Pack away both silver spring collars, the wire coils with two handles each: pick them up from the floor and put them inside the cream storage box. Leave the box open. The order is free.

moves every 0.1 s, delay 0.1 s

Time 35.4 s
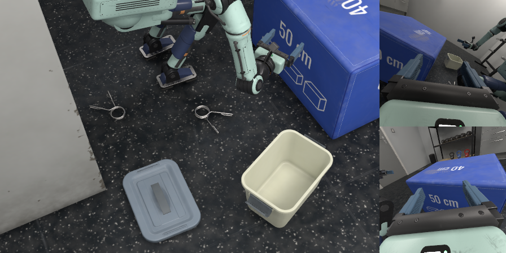C554 R565821563558507581581504442094e512748535 L527817700557507418422472444094e463745749

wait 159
R500504500e500504499 L500504500e499503501
R501510500e499510499 L500510500e500510502
R500516500e499516498 L501516500e499516503
R500517500e498517498 L500517500e499517503
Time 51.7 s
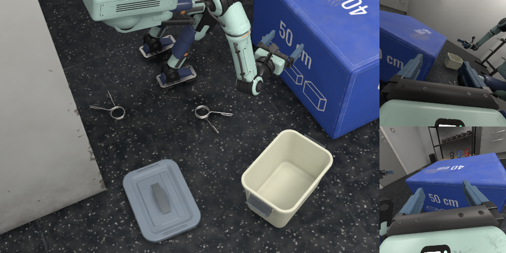C554 R565823563558507581581504442094e512749535 L527820700557507418422472444094e463746749

R500513500e498513498 L500513500e498514503
R500507500 Le500508501
hold
hold
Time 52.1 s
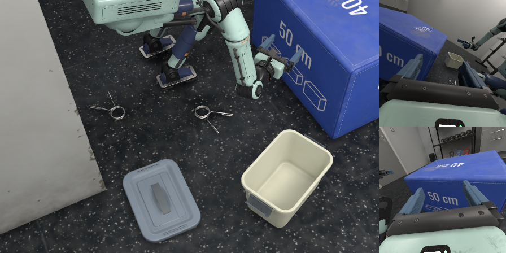C554 R565827563558507581581504442094e511754534 L527824700557507418422472444094e462751750

hold
hold
hold
hold
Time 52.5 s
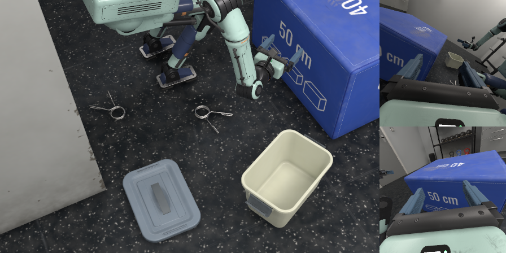C554 R565827563558507581581504442094e511754534 L527824700557507418422472444094e463751750

hold
hold
hold
hold
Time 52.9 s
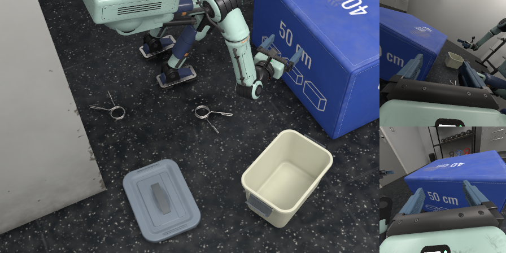C554 R565827563558507581581504442094e511754534 L527824700557507418422472444094e463751750

hold
hold
hold
hold
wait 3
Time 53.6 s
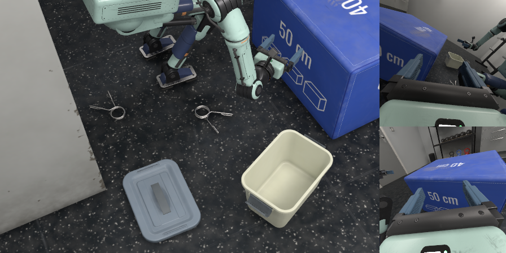C554 R565827563558507581581504442094e511754534 L527824700557507418422472444094e463751750

hold
hold
hold
hold
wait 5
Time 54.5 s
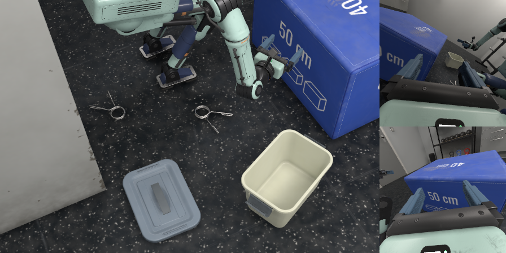C554 R565827563558507581581504442094e511754534 L527824700557507418422472444094e463751750

hold
hold
hold
hold
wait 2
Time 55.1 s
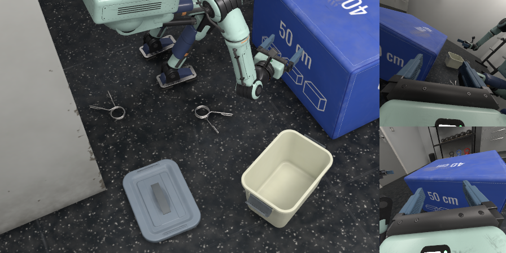C554 R565827563558507581581504442094e511754534 L527824700557507418422472444094e463751750

hold
hold
hold
hold
hold
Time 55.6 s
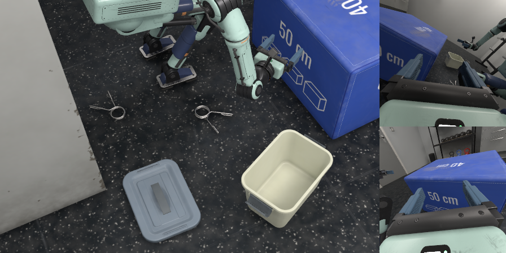C554 R565827563558507581581504442094e511754534 L527824700557507418422472444094e463751750

hold
hold
hold
hold
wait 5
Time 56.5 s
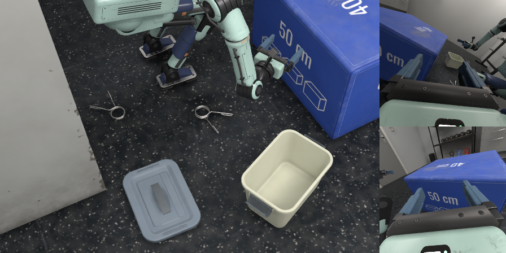C554 R565827563558507581581504442094e511754534 L527824700557507418422472444094e463751750

hold
hold
hold
hold
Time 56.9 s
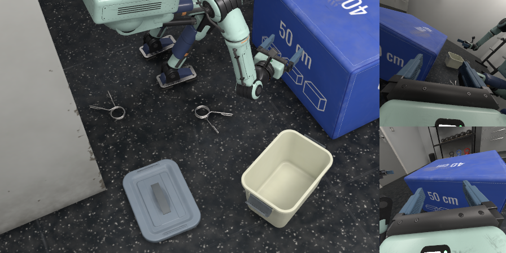C554 R565827563558507581581504442094e511754534 L527824700557507418422472444094e463751750

hold
hold
hold
hold
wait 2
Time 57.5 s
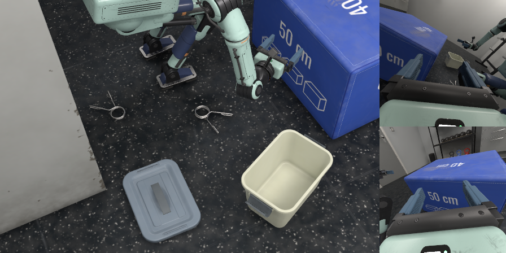C554 R565827563558507581581504442094e511754534 L527824700557507418422472444094e463751750

hold
hold
hold
hold
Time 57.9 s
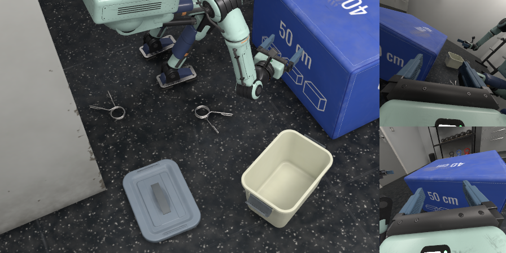C554 R565827563558507581581504442094e511754534 L527824700557507418422472444094e463751750

hold
hold
hold
hold
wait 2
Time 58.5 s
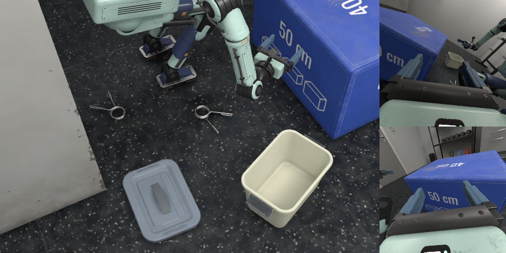C554 R565827563558507581581504442094e511754534 L527824700557507418422472444094e463751750

hold
hold
hold
hold
hold
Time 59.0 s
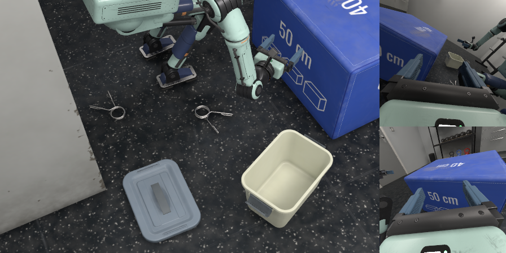C554 R565827563558507581581504442094e511754534 L527824700557507418422472444094e463751750

hold
hold
hold
hold
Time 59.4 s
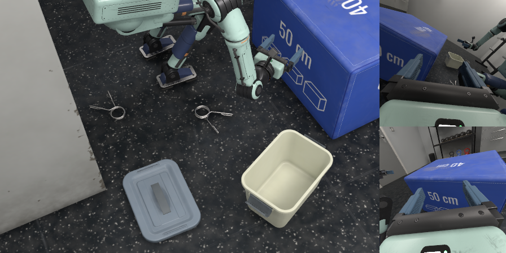C554 R565827563558507581581504442094e511754534 L527824700557507418422472444094e463751750

hold
hold
hold
hold
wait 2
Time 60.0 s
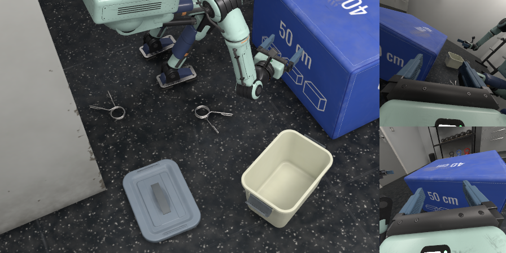C554 R565827563558507581581504442094e511754534 L527824700557507418422472444094e463751750

hold
hold
hold
hold
hold
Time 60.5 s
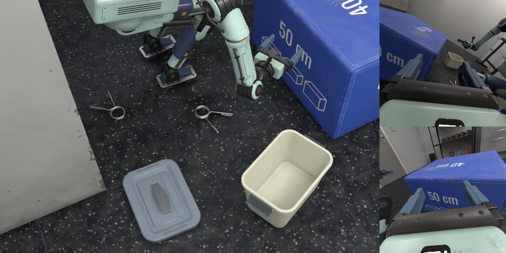C554 R565827563558507581581504442094e511754534 L527824700557507418422472444094e463751750

hold
hold
hold
hold
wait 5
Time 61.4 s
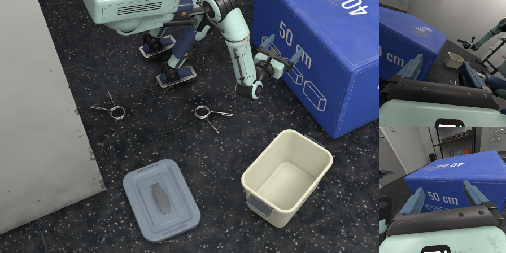C554 R565827563558507581581504442094e511754534 L527824700557507418422472444094e463751750

hold
hold
hold
hold
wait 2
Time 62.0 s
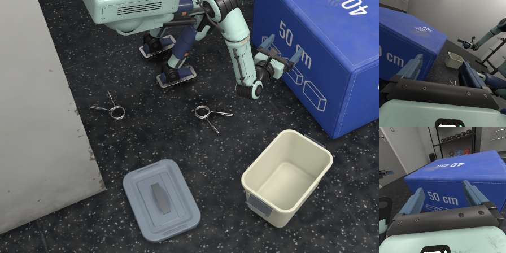C554 R565827563558507581581504442094e511754534 L527824700557507418422472444094e463751750

hold
hold
hold
hold
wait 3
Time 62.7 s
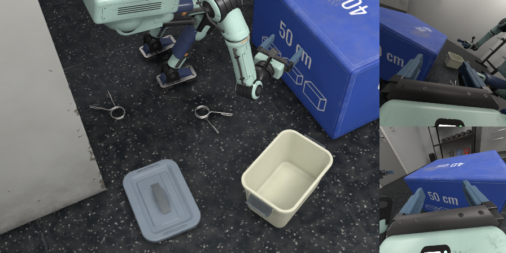C554 R565827563558507581581504442094e511754534 L527824700557507418422472444094e463751750

hold
hold
hold
hold
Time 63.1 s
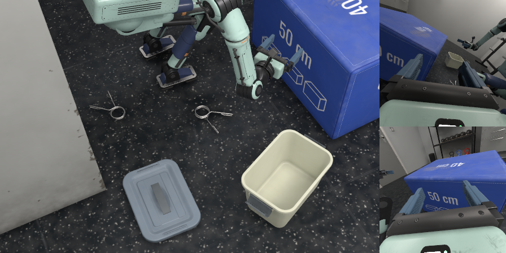C554 R565827563558507581581504442094e511754534 L527824700557507418422472444094e463751750

hold
hold
hold
R492512500494499500460
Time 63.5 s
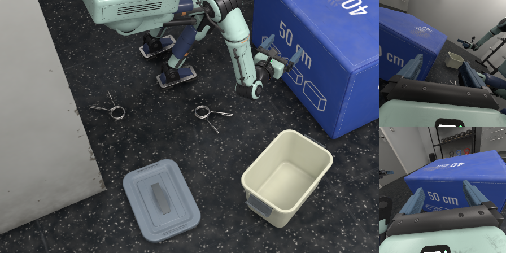C554 R565827563558507581581504442094e511754534 L527824700557507418422472444094e463751750

R483524500488497500460
R474535500483496500476
R471539500480495501500
R468541499479493501500
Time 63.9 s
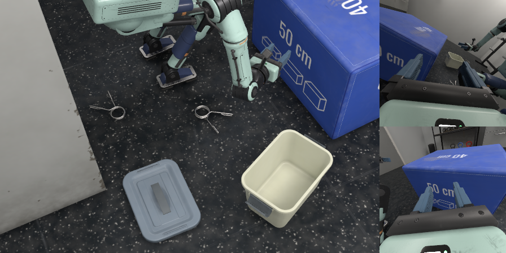C554 R559836563556518581583496444050e511754534 L527824700557507418422472444094e463751750

R468540499478492501500
R467540498478491501500
R467539499478490501500
R467539498479489502500
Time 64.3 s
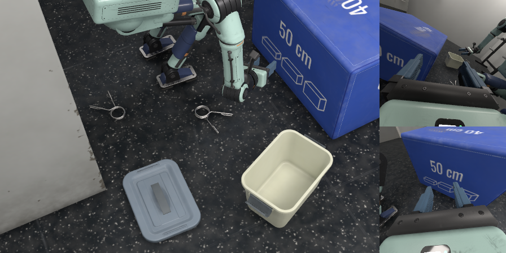C554 R548850562548539579588483455050e511755534 L527824700557507418422472444094e463751750

R468538498479488502500
R468538498480487502500
R468537498480486502500
R468537498481486503500
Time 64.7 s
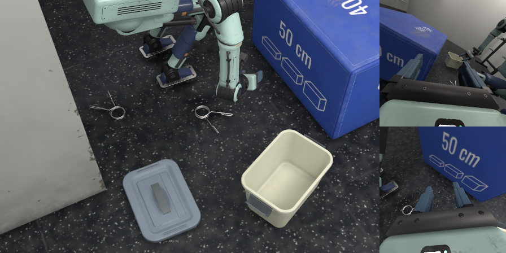C554 R537863561537558573593475473050e512756534 L527824700557507418422472444094e463751750

R469536497482486503500
R469536497482485504500
R470536497483484504500
R470536498484483505500
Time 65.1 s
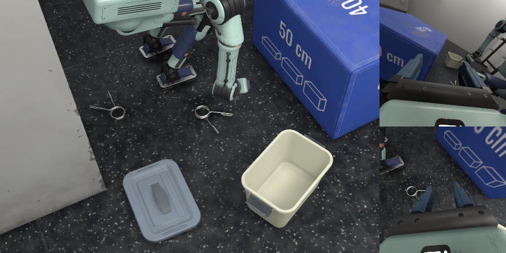C554 R526875560523574564596474495050e513758536 L527824700557507418422472444094e463751750

R470535497485483505500
R472535498485482506500
R472536498486482506500
R474536499487481507500
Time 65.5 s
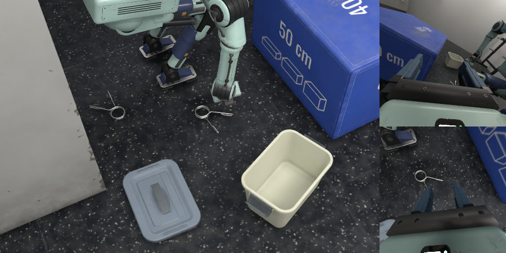C554 R516888558507585552596480520050e516763538 L527824700557507418422472444094e463751750

R475536498487481507500
R478536499488481507500
R481535500490483507500
R485534501492486506500
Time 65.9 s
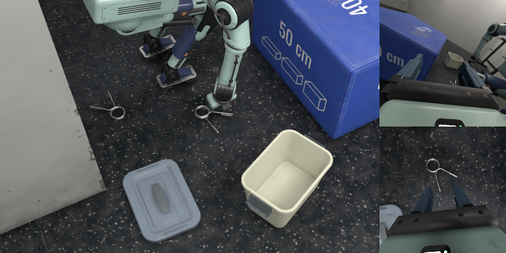C554 R508900558490592539590492543050e520771544 L527824700557507418422472444094e463751750

R489531502495490505500
R494521501497494503500
R497511500
R500503500
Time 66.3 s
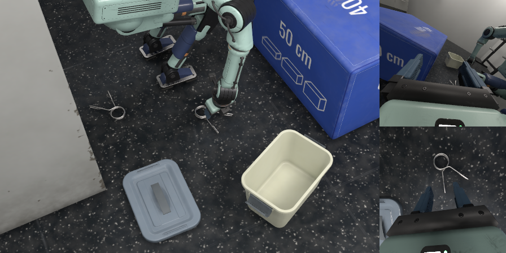C554 R504910558481593532585499553050e523781551 L527824700557507418422472444094e463751750

hold
hold
hold
R502514496499501500500
R504528492
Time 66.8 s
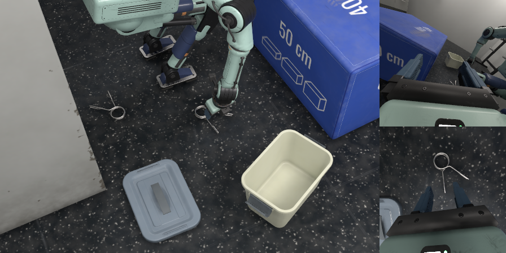C554 R504910558481593531584500554050e523782552 L527824700557507418422472444094e463751750

R504543490498502499500
R504548490498502499500
R502547494
R501542499
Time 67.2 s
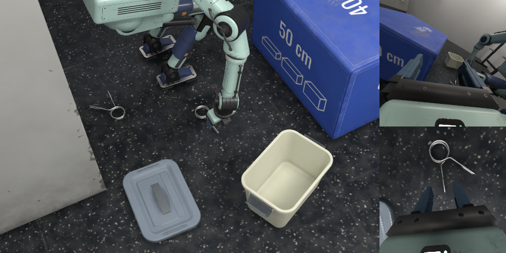C554 R506926555482594530586500552050e517799557 L527824700557507418422472444094e463751750

R499532502
R498523503
R499512502
R500506501
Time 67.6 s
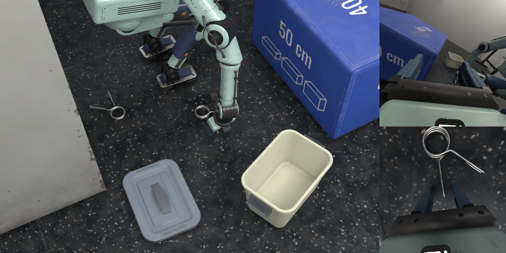C554 R505935555482594530586500552050e511808561 L527824700557507418422472444094e463751750

hold
R500500500500500500460
R500500500500500500460
R500500500500500500460
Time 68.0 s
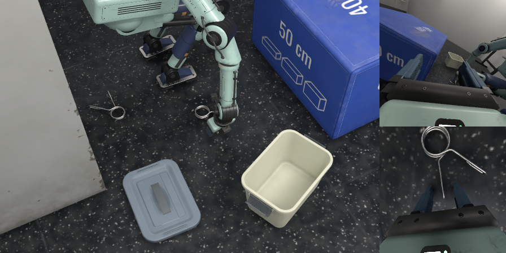C554 R505936555482594529586500552021e510810562 L527824700557507418422472444094e463751750

R500500500500500500479
hold
hold
hold
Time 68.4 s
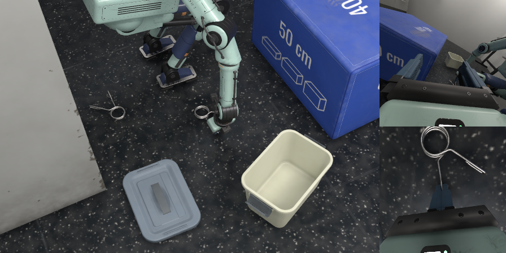C554 R505936555482594529586500552004e510810562 L527824700557507418422472444094e463751750

hold
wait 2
R499499490
R498499481
R498499473
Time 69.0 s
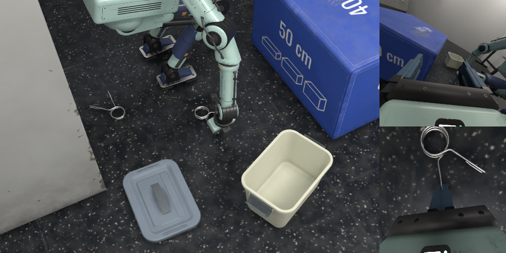C554 R505936554482594529586500552003e510810561 L527824700557507418422472444094e463751750

R498497473500500500500
R502487476498500499500
R506476481497499497500
R511464483495499496500
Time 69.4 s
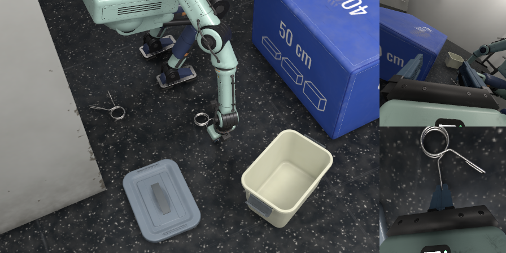C554 R505934545483594528586500552003e506811558 L527824700557507418422472444094e463751750

R513457484494498495500e532445479
R516453483493498494500
R517453482492498493500
R518455480491498493500
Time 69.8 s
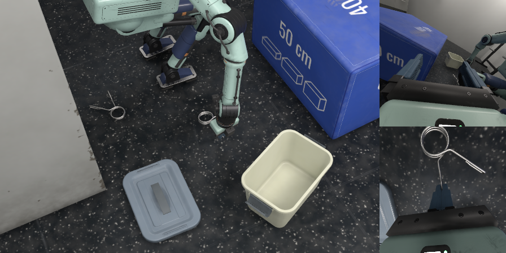C554 R511919539489597520584498553003e516793551 L527824700557507418422472444094e463751750

R517460481492497494500
R512472487495498496500
R506486494
R501496499499500499500
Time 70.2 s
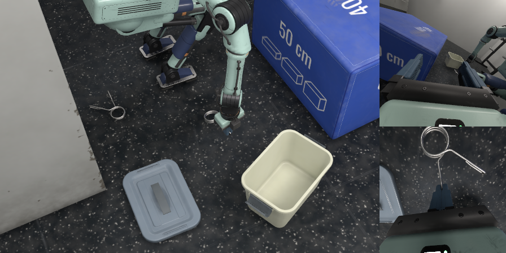C554 R516907534496599512583497556003e519776544 L527824700557507418422472444094e463751750

hold
R500500500500500500500
hold
R500500500
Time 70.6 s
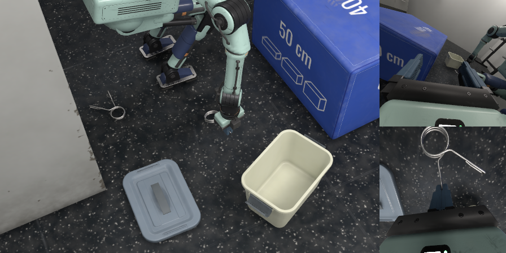C554 R516906533496599511583497556003e518775543 L527824700557507418422472444094e463751750

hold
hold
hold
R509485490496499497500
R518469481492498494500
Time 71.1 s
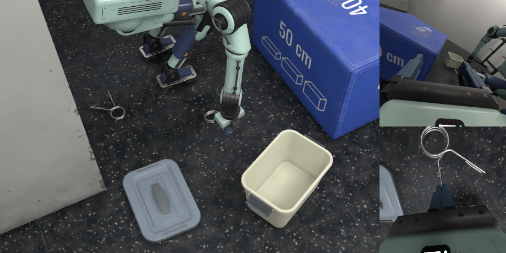C554 R516906533496599511583497556003e518775543 L527824700557507418422472444094e463751750

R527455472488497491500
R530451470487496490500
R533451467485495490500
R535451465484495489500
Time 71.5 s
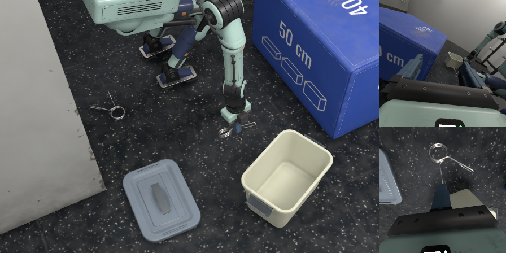C554 R525892525507600498580496559000e512762535 L527824700557507418422472444094e463751750

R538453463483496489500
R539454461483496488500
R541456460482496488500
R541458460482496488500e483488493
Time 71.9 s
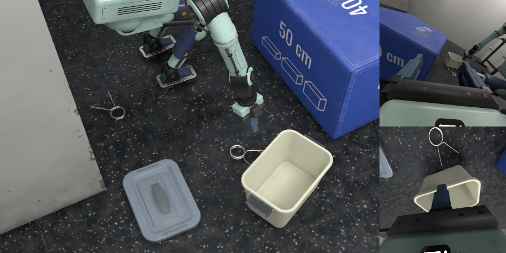C554 R539876513521596479577497564000e502750528 L527824700557507418422472444094e463751750

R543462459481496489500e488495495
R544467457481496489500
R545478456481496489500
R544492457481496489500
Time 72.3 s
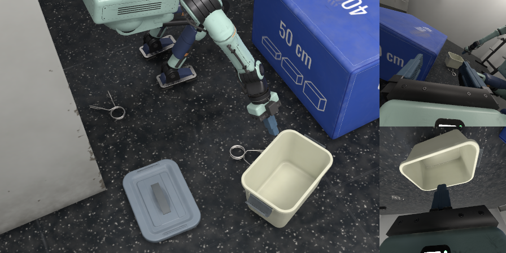C554 R554863499535585461573501568000e497747526 L527824700557507418422472444094e463751750

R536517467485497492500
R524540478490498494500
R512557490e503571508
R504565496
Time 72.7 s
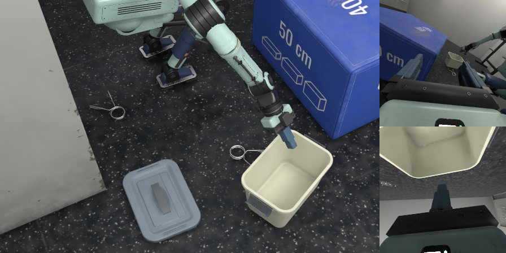C554 R566872487545573449571505570000e499767528 L527824700557507418422472444094e463751750

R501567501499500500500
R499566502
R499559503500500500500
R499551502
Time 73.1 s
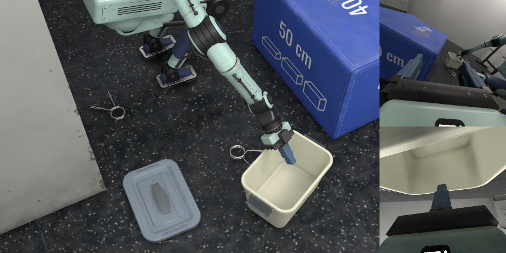C554 R567891487545573448571506570000e500784533 L527824700557507418422472444094e463751750

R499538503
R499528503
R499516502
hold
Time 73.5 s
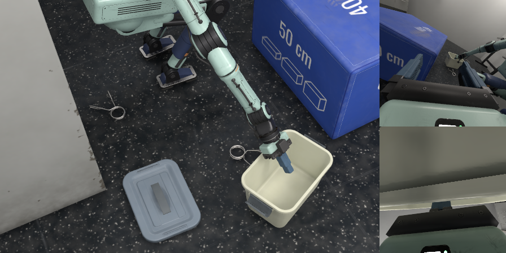C554 R567904487545573448571506570000e502801545 L527824700557507418422472444094e463751750

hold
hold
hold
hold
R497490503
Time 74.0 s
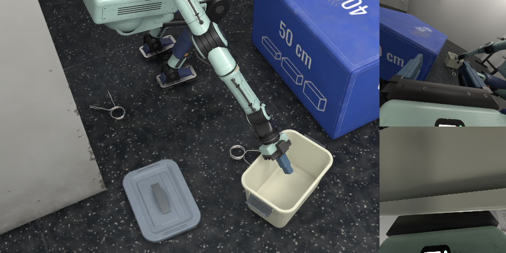C554 R567905488545573448571506570000e502804547 L527824700557507418422472444094e463751750

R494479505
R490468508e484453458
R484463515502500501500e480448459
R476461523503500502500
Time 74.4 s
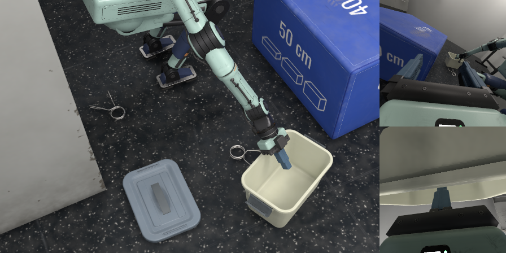C554 R564898490545573448571506570000e500795539 L527824700557507418422472444094e463751750

R468465532504500503500
R461473540505500503540
R456485545506500504540e474470482
R454495548506500504540e474481487
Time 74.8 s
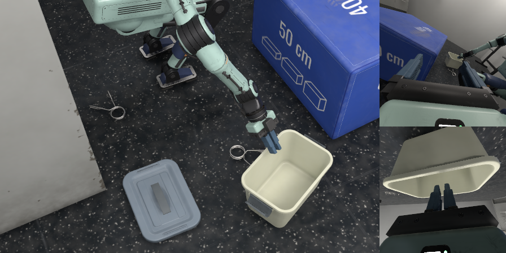C554 R553886500543577452571505570027e493777527 L527824700557507418422472444094e463751750

R454505549506500504538
R456513549505500503500
R457521548506500503500e480516499
R459527547506500503500e481524502
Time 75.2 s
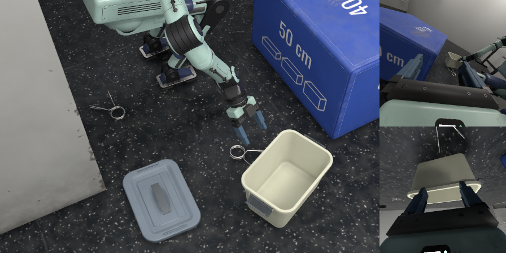C554 R537888516539581457571503570078e485773523 L527824700557507418422472444094e463751750

R460533545506500504500e482530505
R463538543506500504500
R468542537506500504500
R474545531505500504500
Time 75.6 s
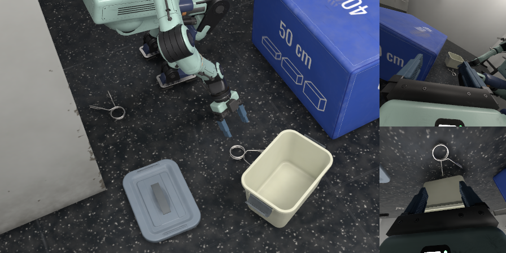C554 R523899531535586463571502570078e478782524 L527824700557507418422472444094e463751750

R484545521505500503500e497535516
R491541513504500503500e499532516
R497527505e500520511
hold
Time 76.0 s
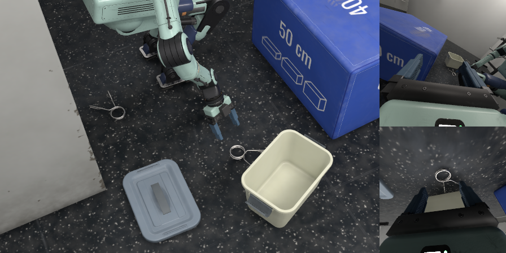C554 R517914538532589467571501570078e477794529 L527824700557507418422472444094e463751750

R500504500501500500500
R500501500
hold
hold
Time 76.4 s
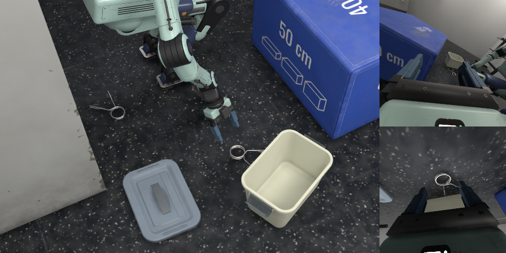C554 R517916538531589468571500571078e477797531 L527824700557507418422472444094e463751750

hold
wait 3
R501501499
R507509492
R514519485500499500500
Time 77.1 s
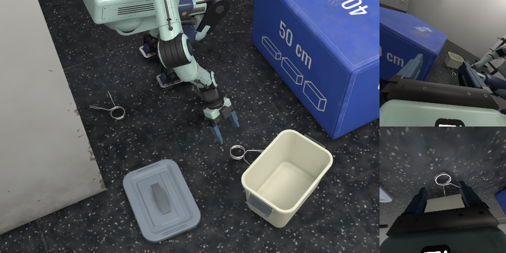C554 R517916538531589468571500571078e477797530 L527824700557507418422472444094e463751750

R519529480
R520535479500499500500
R518535481
R514532485
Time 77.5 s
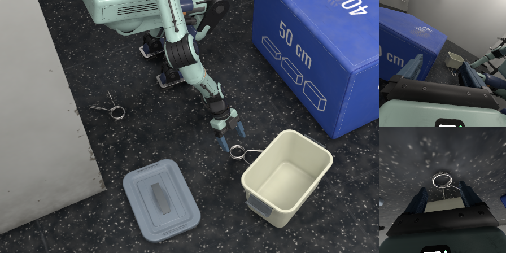C554 R523926531532589468570500571078e481802535 L527824700557507418422472444094e463751750

R510525490
R506518493
R504510496
hold
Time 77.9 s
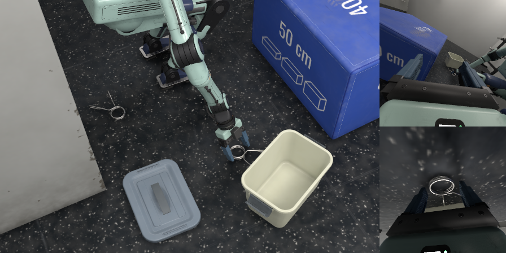C554 R527935528532589468570500571078e485811543 L527824700557507418422472444094e463751750

hold
R500500500500500500460
R499500500500500500460
R499500500500500500460
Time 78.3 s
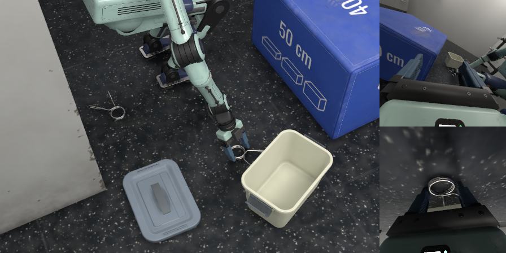C554 R527935528532589468570500571062e485812545 L527824700557507418422472444094e463751750

R499500500500500500490
R500500500500500500490
R500500500500500500490
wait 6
R497485503500501500500e493487485
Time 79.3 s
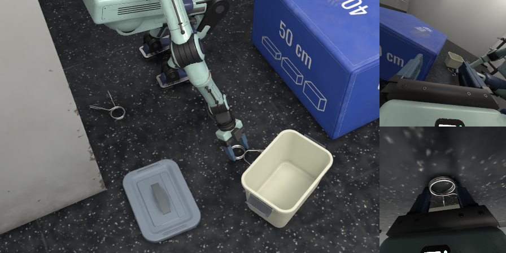C554 R527935528532589468570500571061e485812545 L527824700557507418422472444094e463751750

R493468506500502499500
R490451508501505498500
R490443510502507497500
R492440509503509496500e482454467
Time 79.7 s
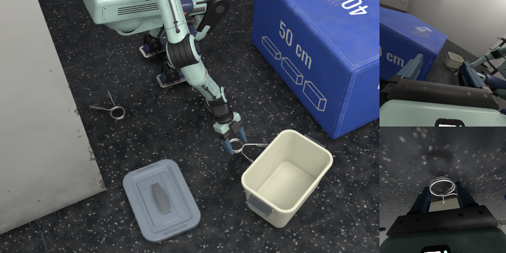C554 R525924530532589468573499569061e482804537 L527824700557507418422472444094e463751750

R495443506503510496500e482458473
R498460503
R500480501501504498500
R500494501
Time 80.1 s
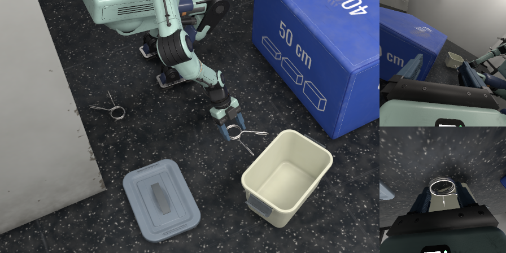C554 R523907532532589467579494561061e477790527 L527824700557507418422472444094e463751750

hold
hold
hold
hold
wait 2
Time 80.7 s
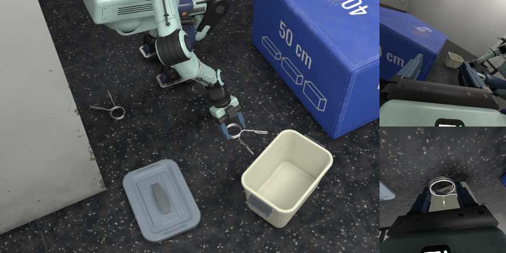C554 R523907532532589467579493561061e476789526 L527824700557507418422472444094e463751750

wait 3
R504480498502505497500
R508460495504511494500
R515445490506516492500e489459484
R521445486507519491500e491461487
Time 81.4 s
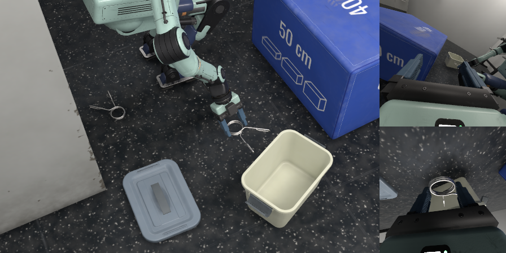C554 R525899531533588467583489554061e475785524 L527824700557507418422472444094e463751750

R529451480507520491500e497467491
R535458475507521491500e502473494
R542468469506520491500
R547476465506520490500
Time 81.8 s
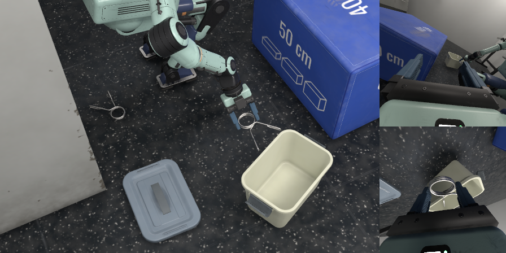C554 R535882524534588467592476531061e474773521 L527824700557507418422472444094e463751750

R552486461506519491500
R553493459506518491500e528504506
R554501458506517491500e532513509
R551507459506517491500e534519513
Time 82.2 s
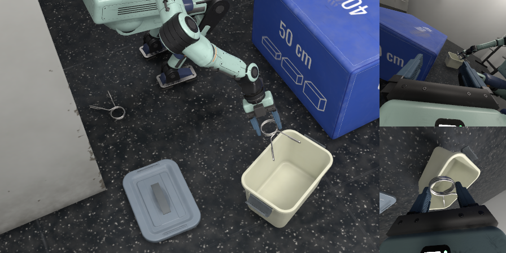C554 R553878511536587466593465508061e482770522 L527824700557507418422472444094e463751750

R544511464506518491500e530524515
R534513472506519491500e523528515
R522513481507519490500
R513512488507520490500
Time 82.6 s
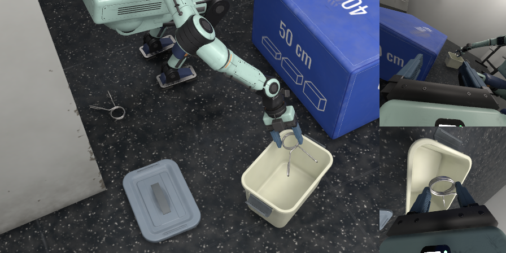C554 R568881500537586465588456484061e492777527 L527824700557507418422472444094e463751750

R507511493507520490500
R504510496507520490500
R503510498507520490500
R503508498507520490500
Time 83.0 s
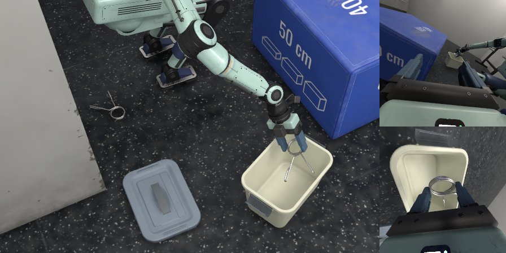C554 R571885498538585464576449460061e493785530 L527824700557507418422472444094e463751750

R503508498508520490500
R502508498508520490500
R502508499508520490500
R502508498507519490500
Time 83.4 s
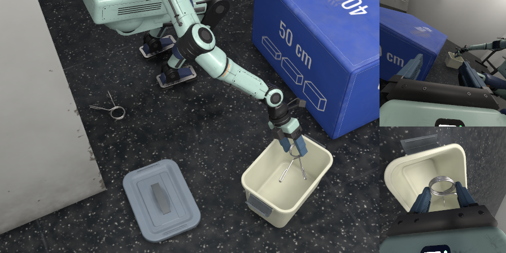C554 R572888497539584463557446438061e492790532 L527824700557507418422472444094e463751750

R502508498507519489500
R502508498508519489500
R502508499508520489500
R502508499508520490500
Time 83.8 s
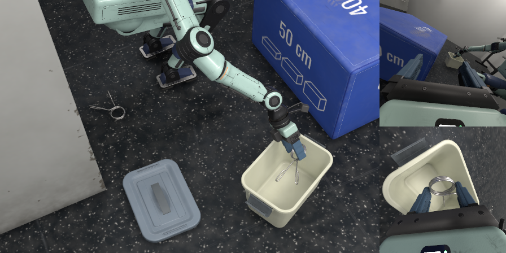C554 R572891497541583462534447422061e491795534 L527824700557507418422472444094e463751750

R502508499508519490500e499517511
R502508498508519489500
R502508498508518489500
R502508498507518490500
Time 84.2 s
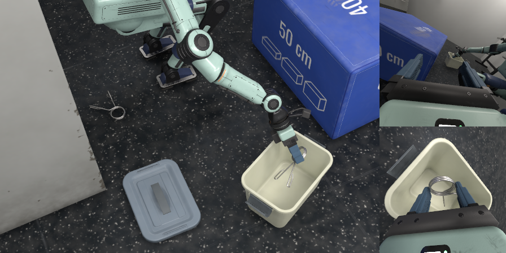C554 R573894496542582461509454412061e491801538 L527824700557507418422472444094e463751750

R502507499507516491500
R501507499507516491500
R502506498506515492500
R502506499506514492500
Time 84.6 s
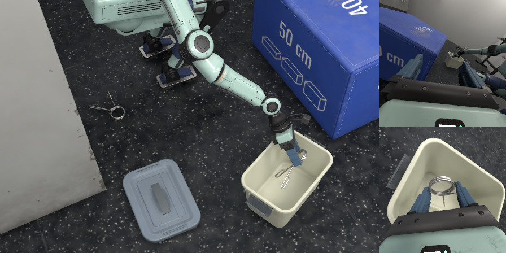C554 R574896496543581460486462408061e492804541 L527824700557507418422472444094e463751750

R502505499506513493500
R501504499506512493500
R502505500505511493500
R501504499505511494500
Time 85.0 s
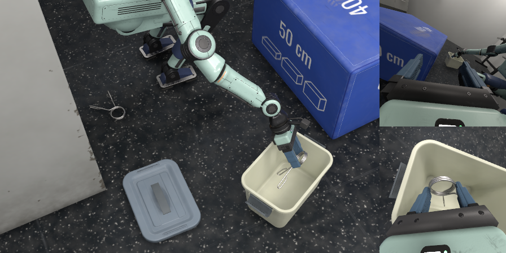C554 R574898496543581460469471409061e493807544 L527824700557507418422472444094e463751750

R501504499504510494500
R501504499504509495500
R501504499504509495500
R501504499504508495500
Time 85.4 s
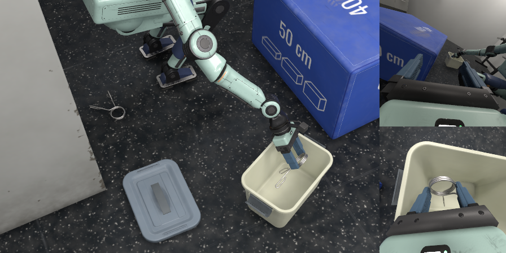C554 R575900495544580459457479412061e495808546 L527824700557507418422472444094e463751750

R501503499504508495500
R501503500503507495500
R501502499503507496500
R500503499503506496500
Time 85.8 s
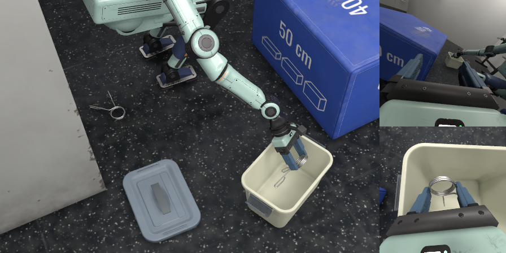C554 R575901495545579458448485416061e496809548 L527824700557507418422472444094e463751750

R501502499503506496500
R501502500503506496500
R501502500503506497500
R501502500502505497500
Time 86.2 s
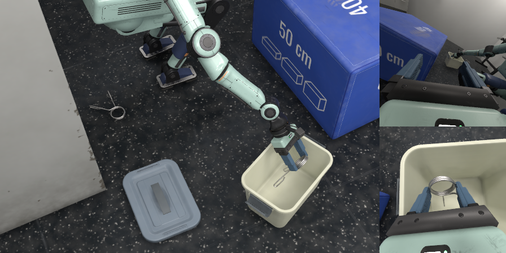C554 R575902495545579458441491420061e497810549 L527824700557507418422472444094e463751750

R501502499502505497500
R501502499502504497500
R501502500502504498500
R500501500502504498500
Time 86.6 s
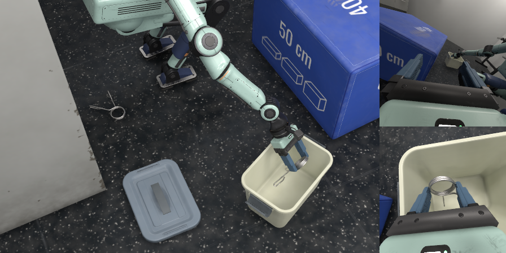C554 R576902495545579458436496423061e499810551 L527824700557507418422472444094e463751750

R500501500
hold
hold
hold
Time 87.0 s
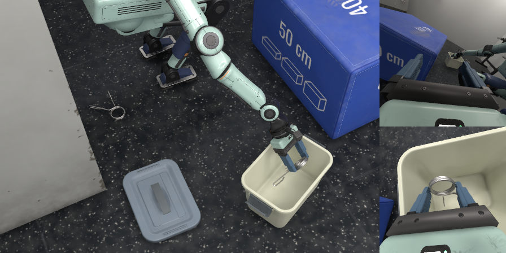C554 R576903495545579458434498425061e500810552 L527824700557507418422472444094e463751750

hold
hold
hold
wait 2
R500500500500500500517
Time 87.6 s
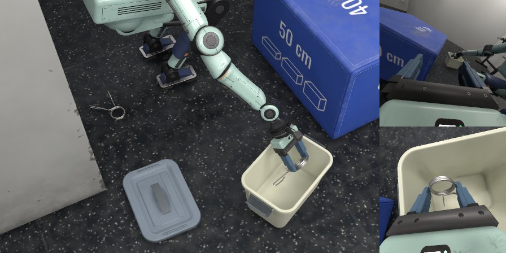C554 R576903495545579458434498425061e500810552 L527824700557507418422472444094e463751750

hold
hold
hold
hold
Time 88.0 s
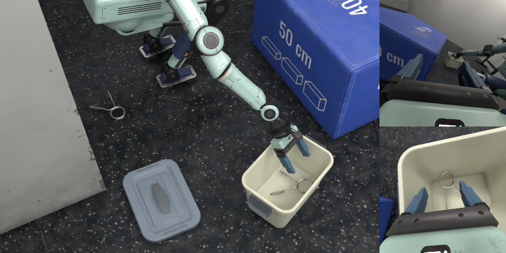C554 R576903495545579458434498425078e500810552 L527824700557507418422472444094e463751750

hold
hold
hold
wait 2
R497491502
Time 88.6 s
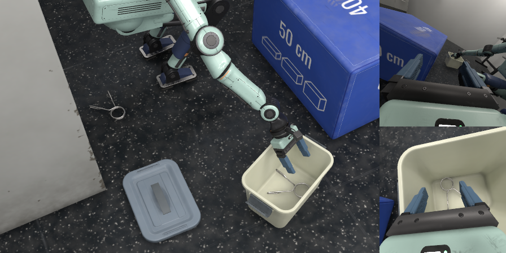C554 R576903495545579458434498425078e500810552 L527824700557507418422472444094e463751750

R493482505
R488475507500500501500e453495469
R480471512501499503500e452485465
R468469518503497507500e452472460
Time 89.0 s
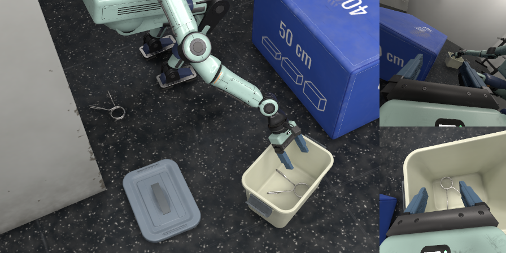C554 R573897496545579458434497425078e490810546 L527824700557507418422472444094e463751750

R454471525504496511500e450464460
R444476530505495512515e452462465
R438484532506495513500e454465473
R435489532506495513500
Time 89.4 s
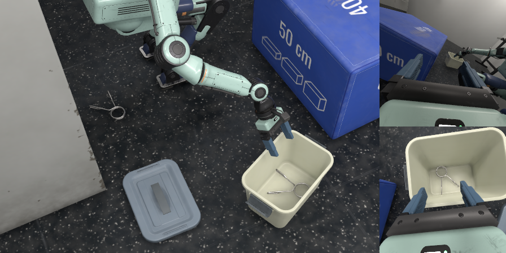C554 R558887504538585462438493422094e474800532 L527824700557507418422472444094e463751750

R435493532506495512500
R435495531505495512500
R436498531505495511500e467471490
R435501531506495511500
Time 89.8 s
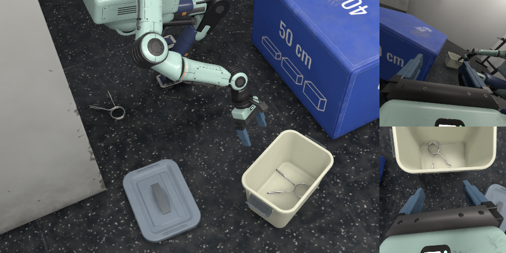C554 R536884514527591469444489418093e458791526 L527824700557507418422472444094e463751750

R435503530506495511500
R435504530506495511500e478470494
R435506530505495511500e492465491
R435507530505495510500e502461489
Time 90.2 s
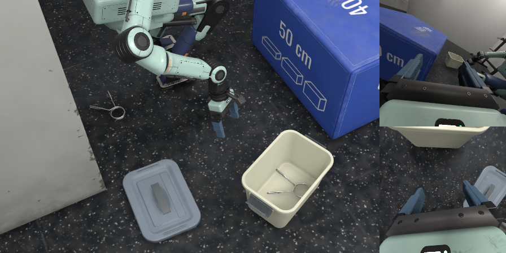C554 R513885524518595476451487414093e448782524 L527824700557507418422472444094e463751750

R435509530506496510500e508465490
R435510529506496510500e512470491
R435511529506495510500e515478493
R435512529506495510500e518486495
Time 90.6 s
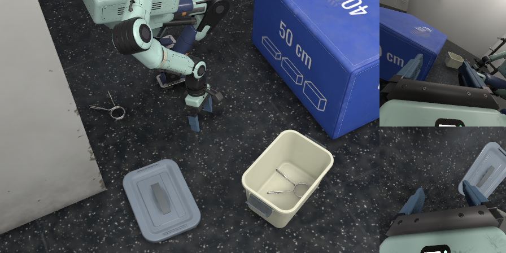C554 R491888534508598482457487411093e449770520 L527824700557507418422472444094e463751750

R435512529507495510500e518491496
R436514529507495510500e518499497
R437515528507495510500e518507499
R437516528507495510500e514512500
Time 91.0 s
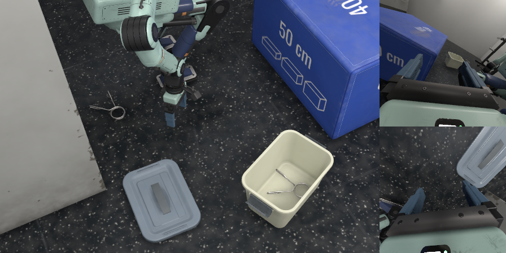C554 R468892543497599489464489407093e455767519 L527824700557507418422472444094e463751750

R437517528507495510500e504519503
R438519529507495509500e494523505
R438521529507495509500e487526507
R439523528508494510500e487531510
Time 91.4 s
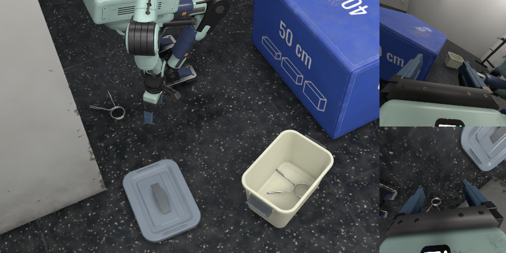C554 R446898552486599496471493405093e456772520 L527824700557507418422472444094e463751750

R441525527508494510500e491533511
R445527526509494510500e496534512
R452528523509494510500
R461528519508495509500
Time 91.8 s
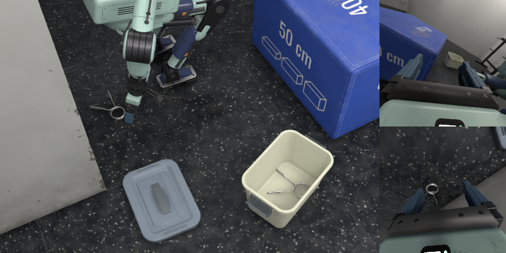C554 R426907560475597504478499402093e452783523 L527824700557507418422472444094e463751750

R474522512506496507500
R486513506
hold
hold
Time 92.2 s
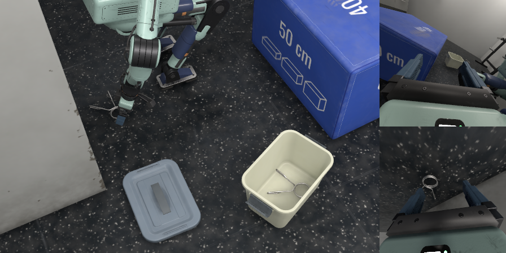C554 R417914564467594509482503402093e454793527 L527824700557507418422472444094e463751750

R500500500
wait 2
R492511503499499498500
R483522505498498497500
R476534507496498496500
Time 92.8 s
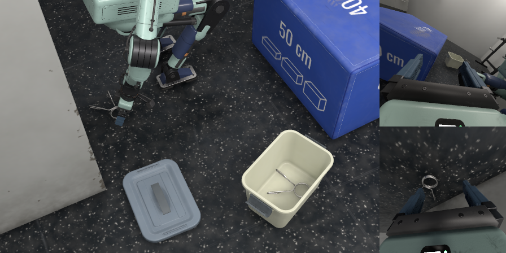C554 R416916564468594509483503402093e454794528 L527824700557507418422472444094e463751750

R476539506496498495500e467530529
R480539506e479531529
R484536505
R489528503
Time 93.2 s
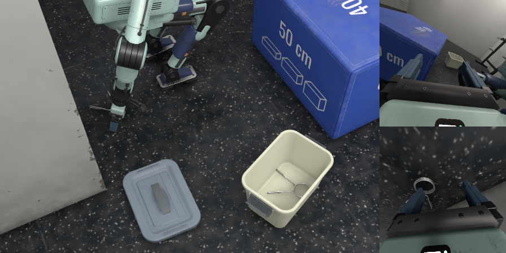C554 R408929566472596505485501401093e443804536 L527824700557507418422472444094e463751750

R492520501499500500474
R496512497
R499506494500500500460
R500502490
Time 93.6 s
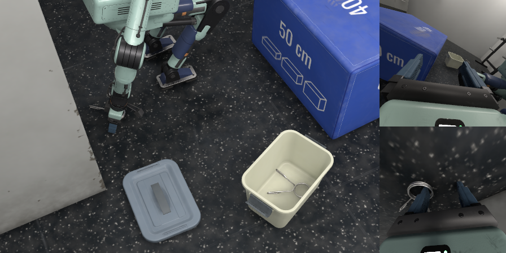C554 R405936566473596504485500401054e440810543 L527824700557507418422472444094e463751750

R501500490
R500500493
hold
hold
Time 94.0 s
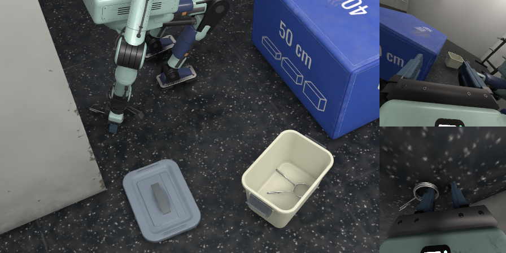C554 R406936564473596504485500401040e441810542 L527824700557507418422472444094e463751750

R500500500500500500460
hold
hold
hold
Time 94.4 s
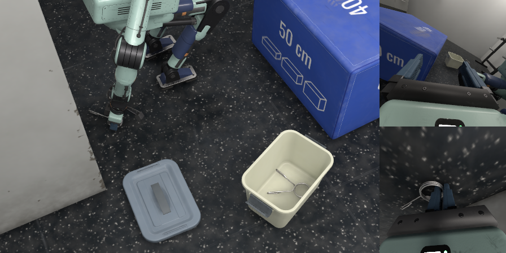C554 R406936563473596504485500401009e441810542 L527824700557507418422472444094e463751750

hold
hold
hold
R500500500
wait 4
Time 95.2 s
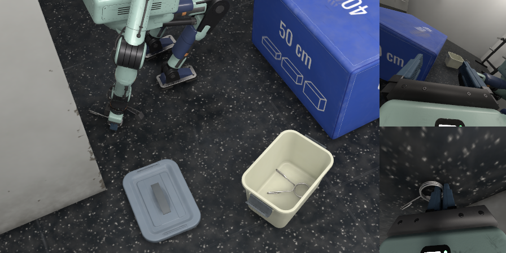C554 R406936563473596504485500401009e441810542 L527824700557507418422472444094e463751750

hold
hold
hold
hold
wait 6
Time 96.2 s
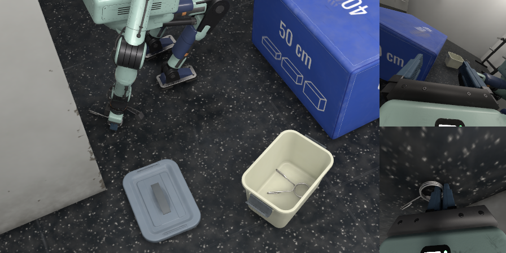C554 R406936563473596504485500401009e441810542 L527824700557507418422472444094e463751750

hold
hold
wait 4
R501498498
R505491491499499499500
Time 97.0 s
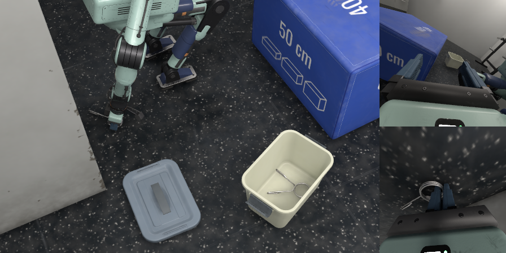C554 R406936563473596504485500401009e441810542 L527824700557507418422472444094e463751750

R510481481498498497500
R516472472498496496500
R522467467498495494500
R528466466497494493500
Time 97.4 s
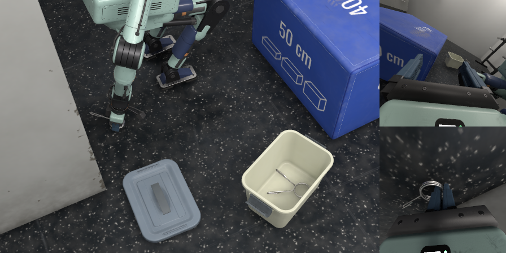C554 R410930557476597502488499401009e441804537 L527824700557507418422472444094e463751750

R533466466496494493500
R537468468496494493500
R539469470496494493500
R540472473497494493500
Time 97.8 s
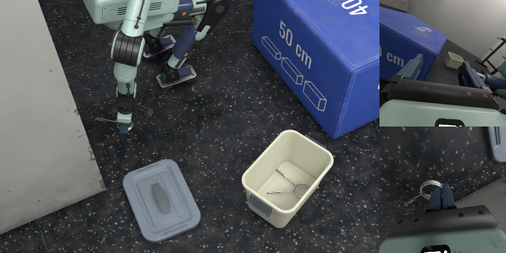C554 R421918546484599496495495400009e443791528 L527824700557507418422472444094e463751750

R537475476497494494500e515471485
R527483484498496496500e512481490
Re507490495
R504498498
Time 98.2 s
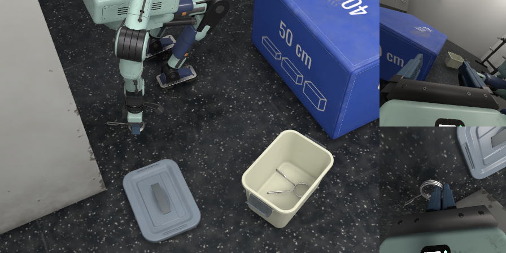C554 R433910539491599492501492400009e447781523 L527824700557507418422472444094e463751750

hold
hold
hold
hold
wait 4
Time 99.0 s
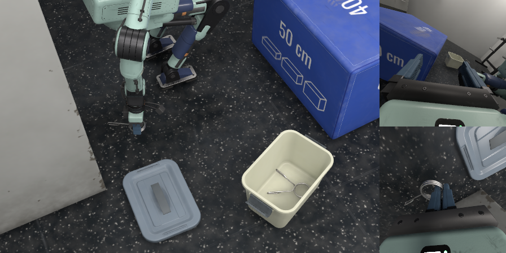C554 R434910538491599492501492400009e448780523 L527824700557507418422472444094e463751750

hold
hold
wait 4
R517491492499498498500
R534482483498496496500
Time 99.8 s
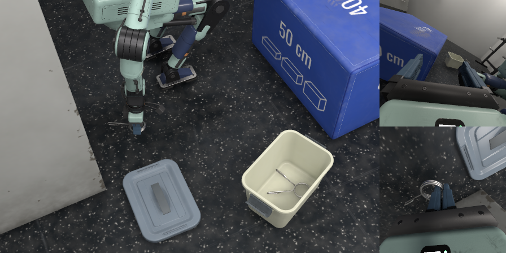C554 R434910538491599492501492400009e448780523 L527824700557507418422472444094e463751750

R549475475496494494500
R554473474496492493500
R557472473495492492500
R558471473495491492500
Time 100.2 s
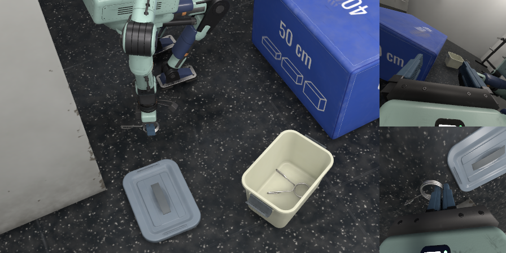C554 R450902531499599488507488401009e454772520 L527824700557507418422472444094e463751750

R558471473494491493500
R558471473494491493500
R558471473494492493500e532472498
R559471474494492493500e530473500
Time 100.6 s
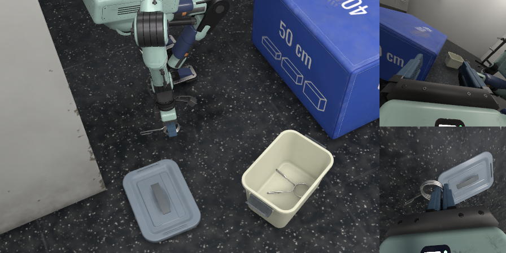C554 R470892522509598482516480403009e463762518 L527824700557507418422472444094e463751750

R559471474494492493500
R559472474494493494500
R558472474494493494500
R559473474493492494500
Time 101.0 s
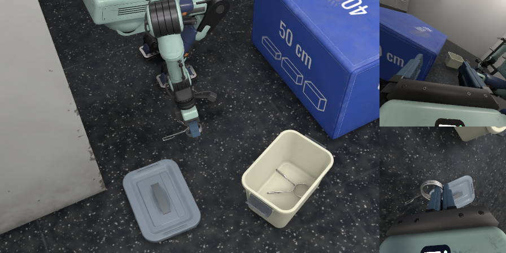C554 R491882514519595476523472407009e473753519 L527824700557507418422472444094e463751750

R559473474493492493500
R559473474492492494500
R560473474492493494500
R560473474492492494500
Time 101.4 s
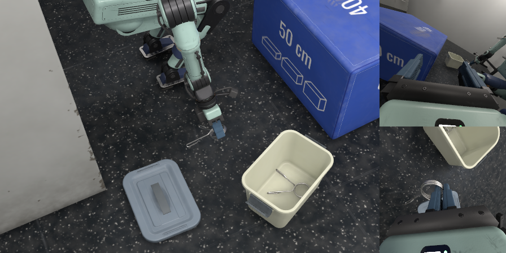C554 R514872505530591470529461413009e484745522 L527824700557507418422472444094e463751750

R560474474492492494500
R560475474492492494500
R561477474491493494500
R562478474491493494500
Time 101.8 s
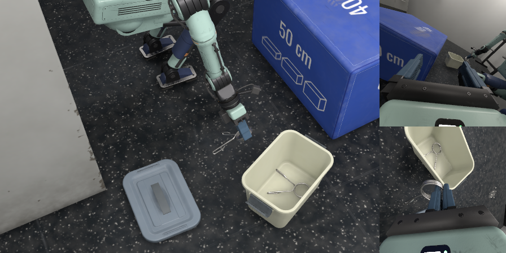C554 R532864498538586465534452419009e490742524 L527824700557507418422472444094e463751750

R563480474490492494500
R563483475490492494500
R563490477489492494500
R562500480489492494500
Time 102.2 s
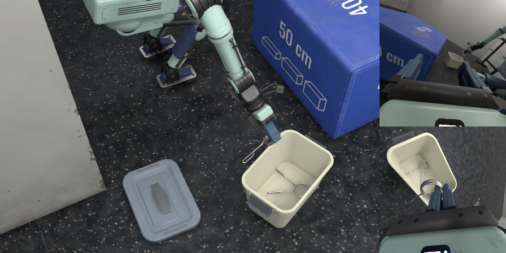C554 R555858489548578460537441428009e498743527 L527824700557507418422472444094e463751750

R554519489490494495500
R543538498493496496500
R531554508496498498500
R522561513498499499500
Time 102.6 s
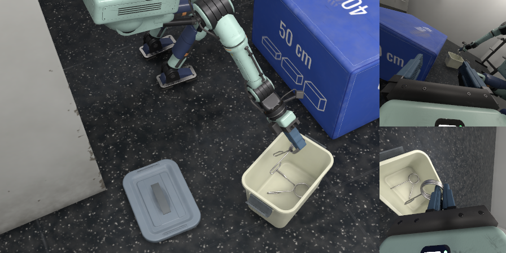C554 R573865486555571456538432437009e506756530 L527824700557507418422472444094e463751750

R517563517
R514563517
R512557516
R509550514
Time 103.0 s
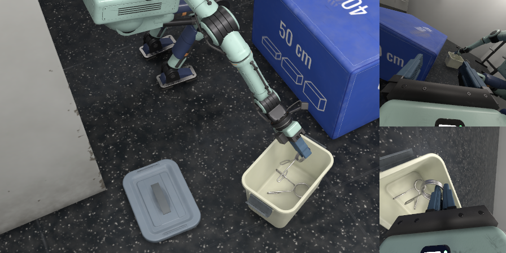C554 R580886492556570456538431438009e510780537 L527824700557507418422472444094e463751750

R507537511
R504526508
R502515505
hold
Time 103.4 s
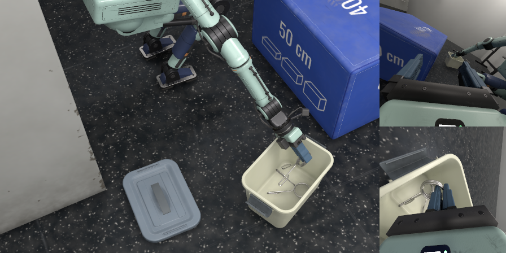C554 R582898495556570456538431438009e510799548 L527824700557507418422472444094e463751750

hold
hold
hold
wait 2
R500500500500500500531
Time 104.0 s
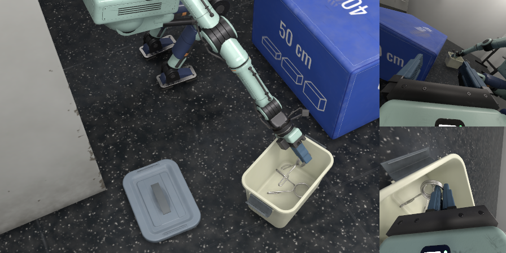C554 R582899496556570456538431438009e510801551 L527824700557507418422472444094e463751750

hold
hold
hold
hold
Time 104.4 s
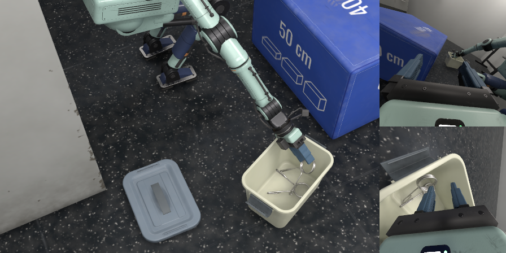C554 R582899496556570456538431438040e510801551 L527824700557507418422472444094e463751750

hold
hold
hold
hold
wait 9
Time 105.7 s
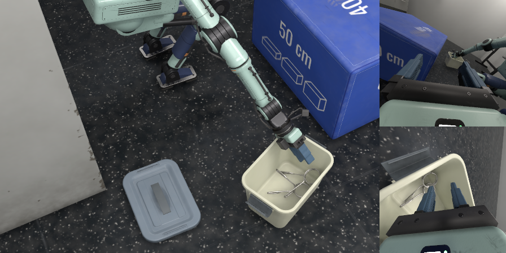C554 R582899496556570456538431438040e510801551 L527824700557507418422472444094e463751750

hold
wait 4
R498491502
R495481504
R491470506500500500540e507446470
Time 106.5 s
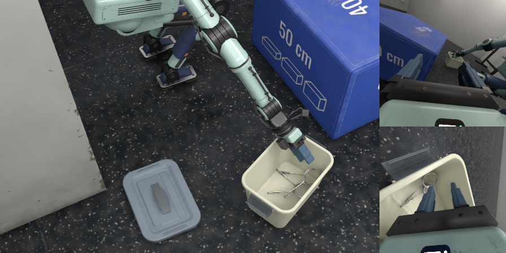C554 R582899496556570456538431438040e510800550 L527824700557507418422472444094e463751750

R485463512500500500540
R480458516500500500540
R475456522500500500516
R473458524
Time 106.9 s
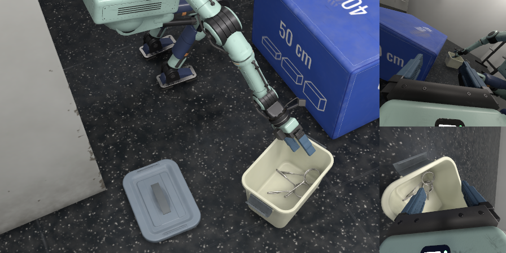C554 R578887499556570455537431438087e512780539 L527824700557507418422472444094e463751750

R474461526
R476465523
R480468520
R485474515
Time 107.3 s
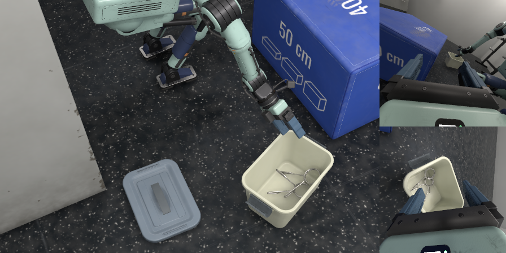C554 R568873507556570455537431438094e511761534 L527824700557507418422472444094e463751750

R491484508
hold
hold
hold
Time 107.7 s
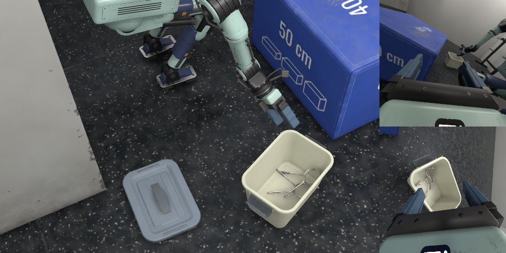C554 R564866511556570455537431438094e510754533 L527824700557507418422472444094e463751750

hold
hold
hold
hold
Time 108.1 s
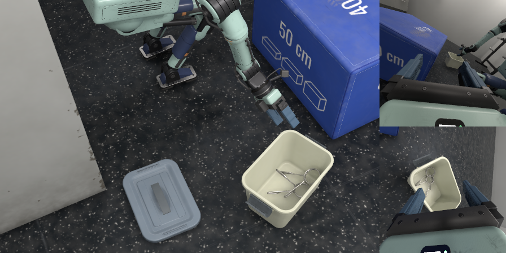C554 R564866511556570456537431438094e510754533 L527824700557507418422472444094e463751750

hold
hold
hold
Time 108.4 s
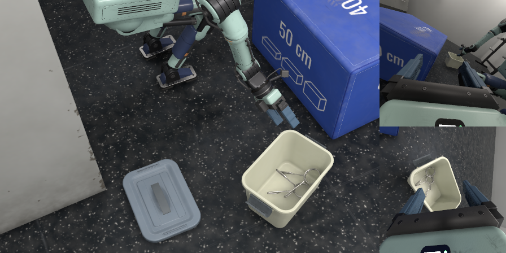C554 R564866511556570456537431438094e510754533 L527824700557507418422472444094e463751750

hold
hold
hold
hold
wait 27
done
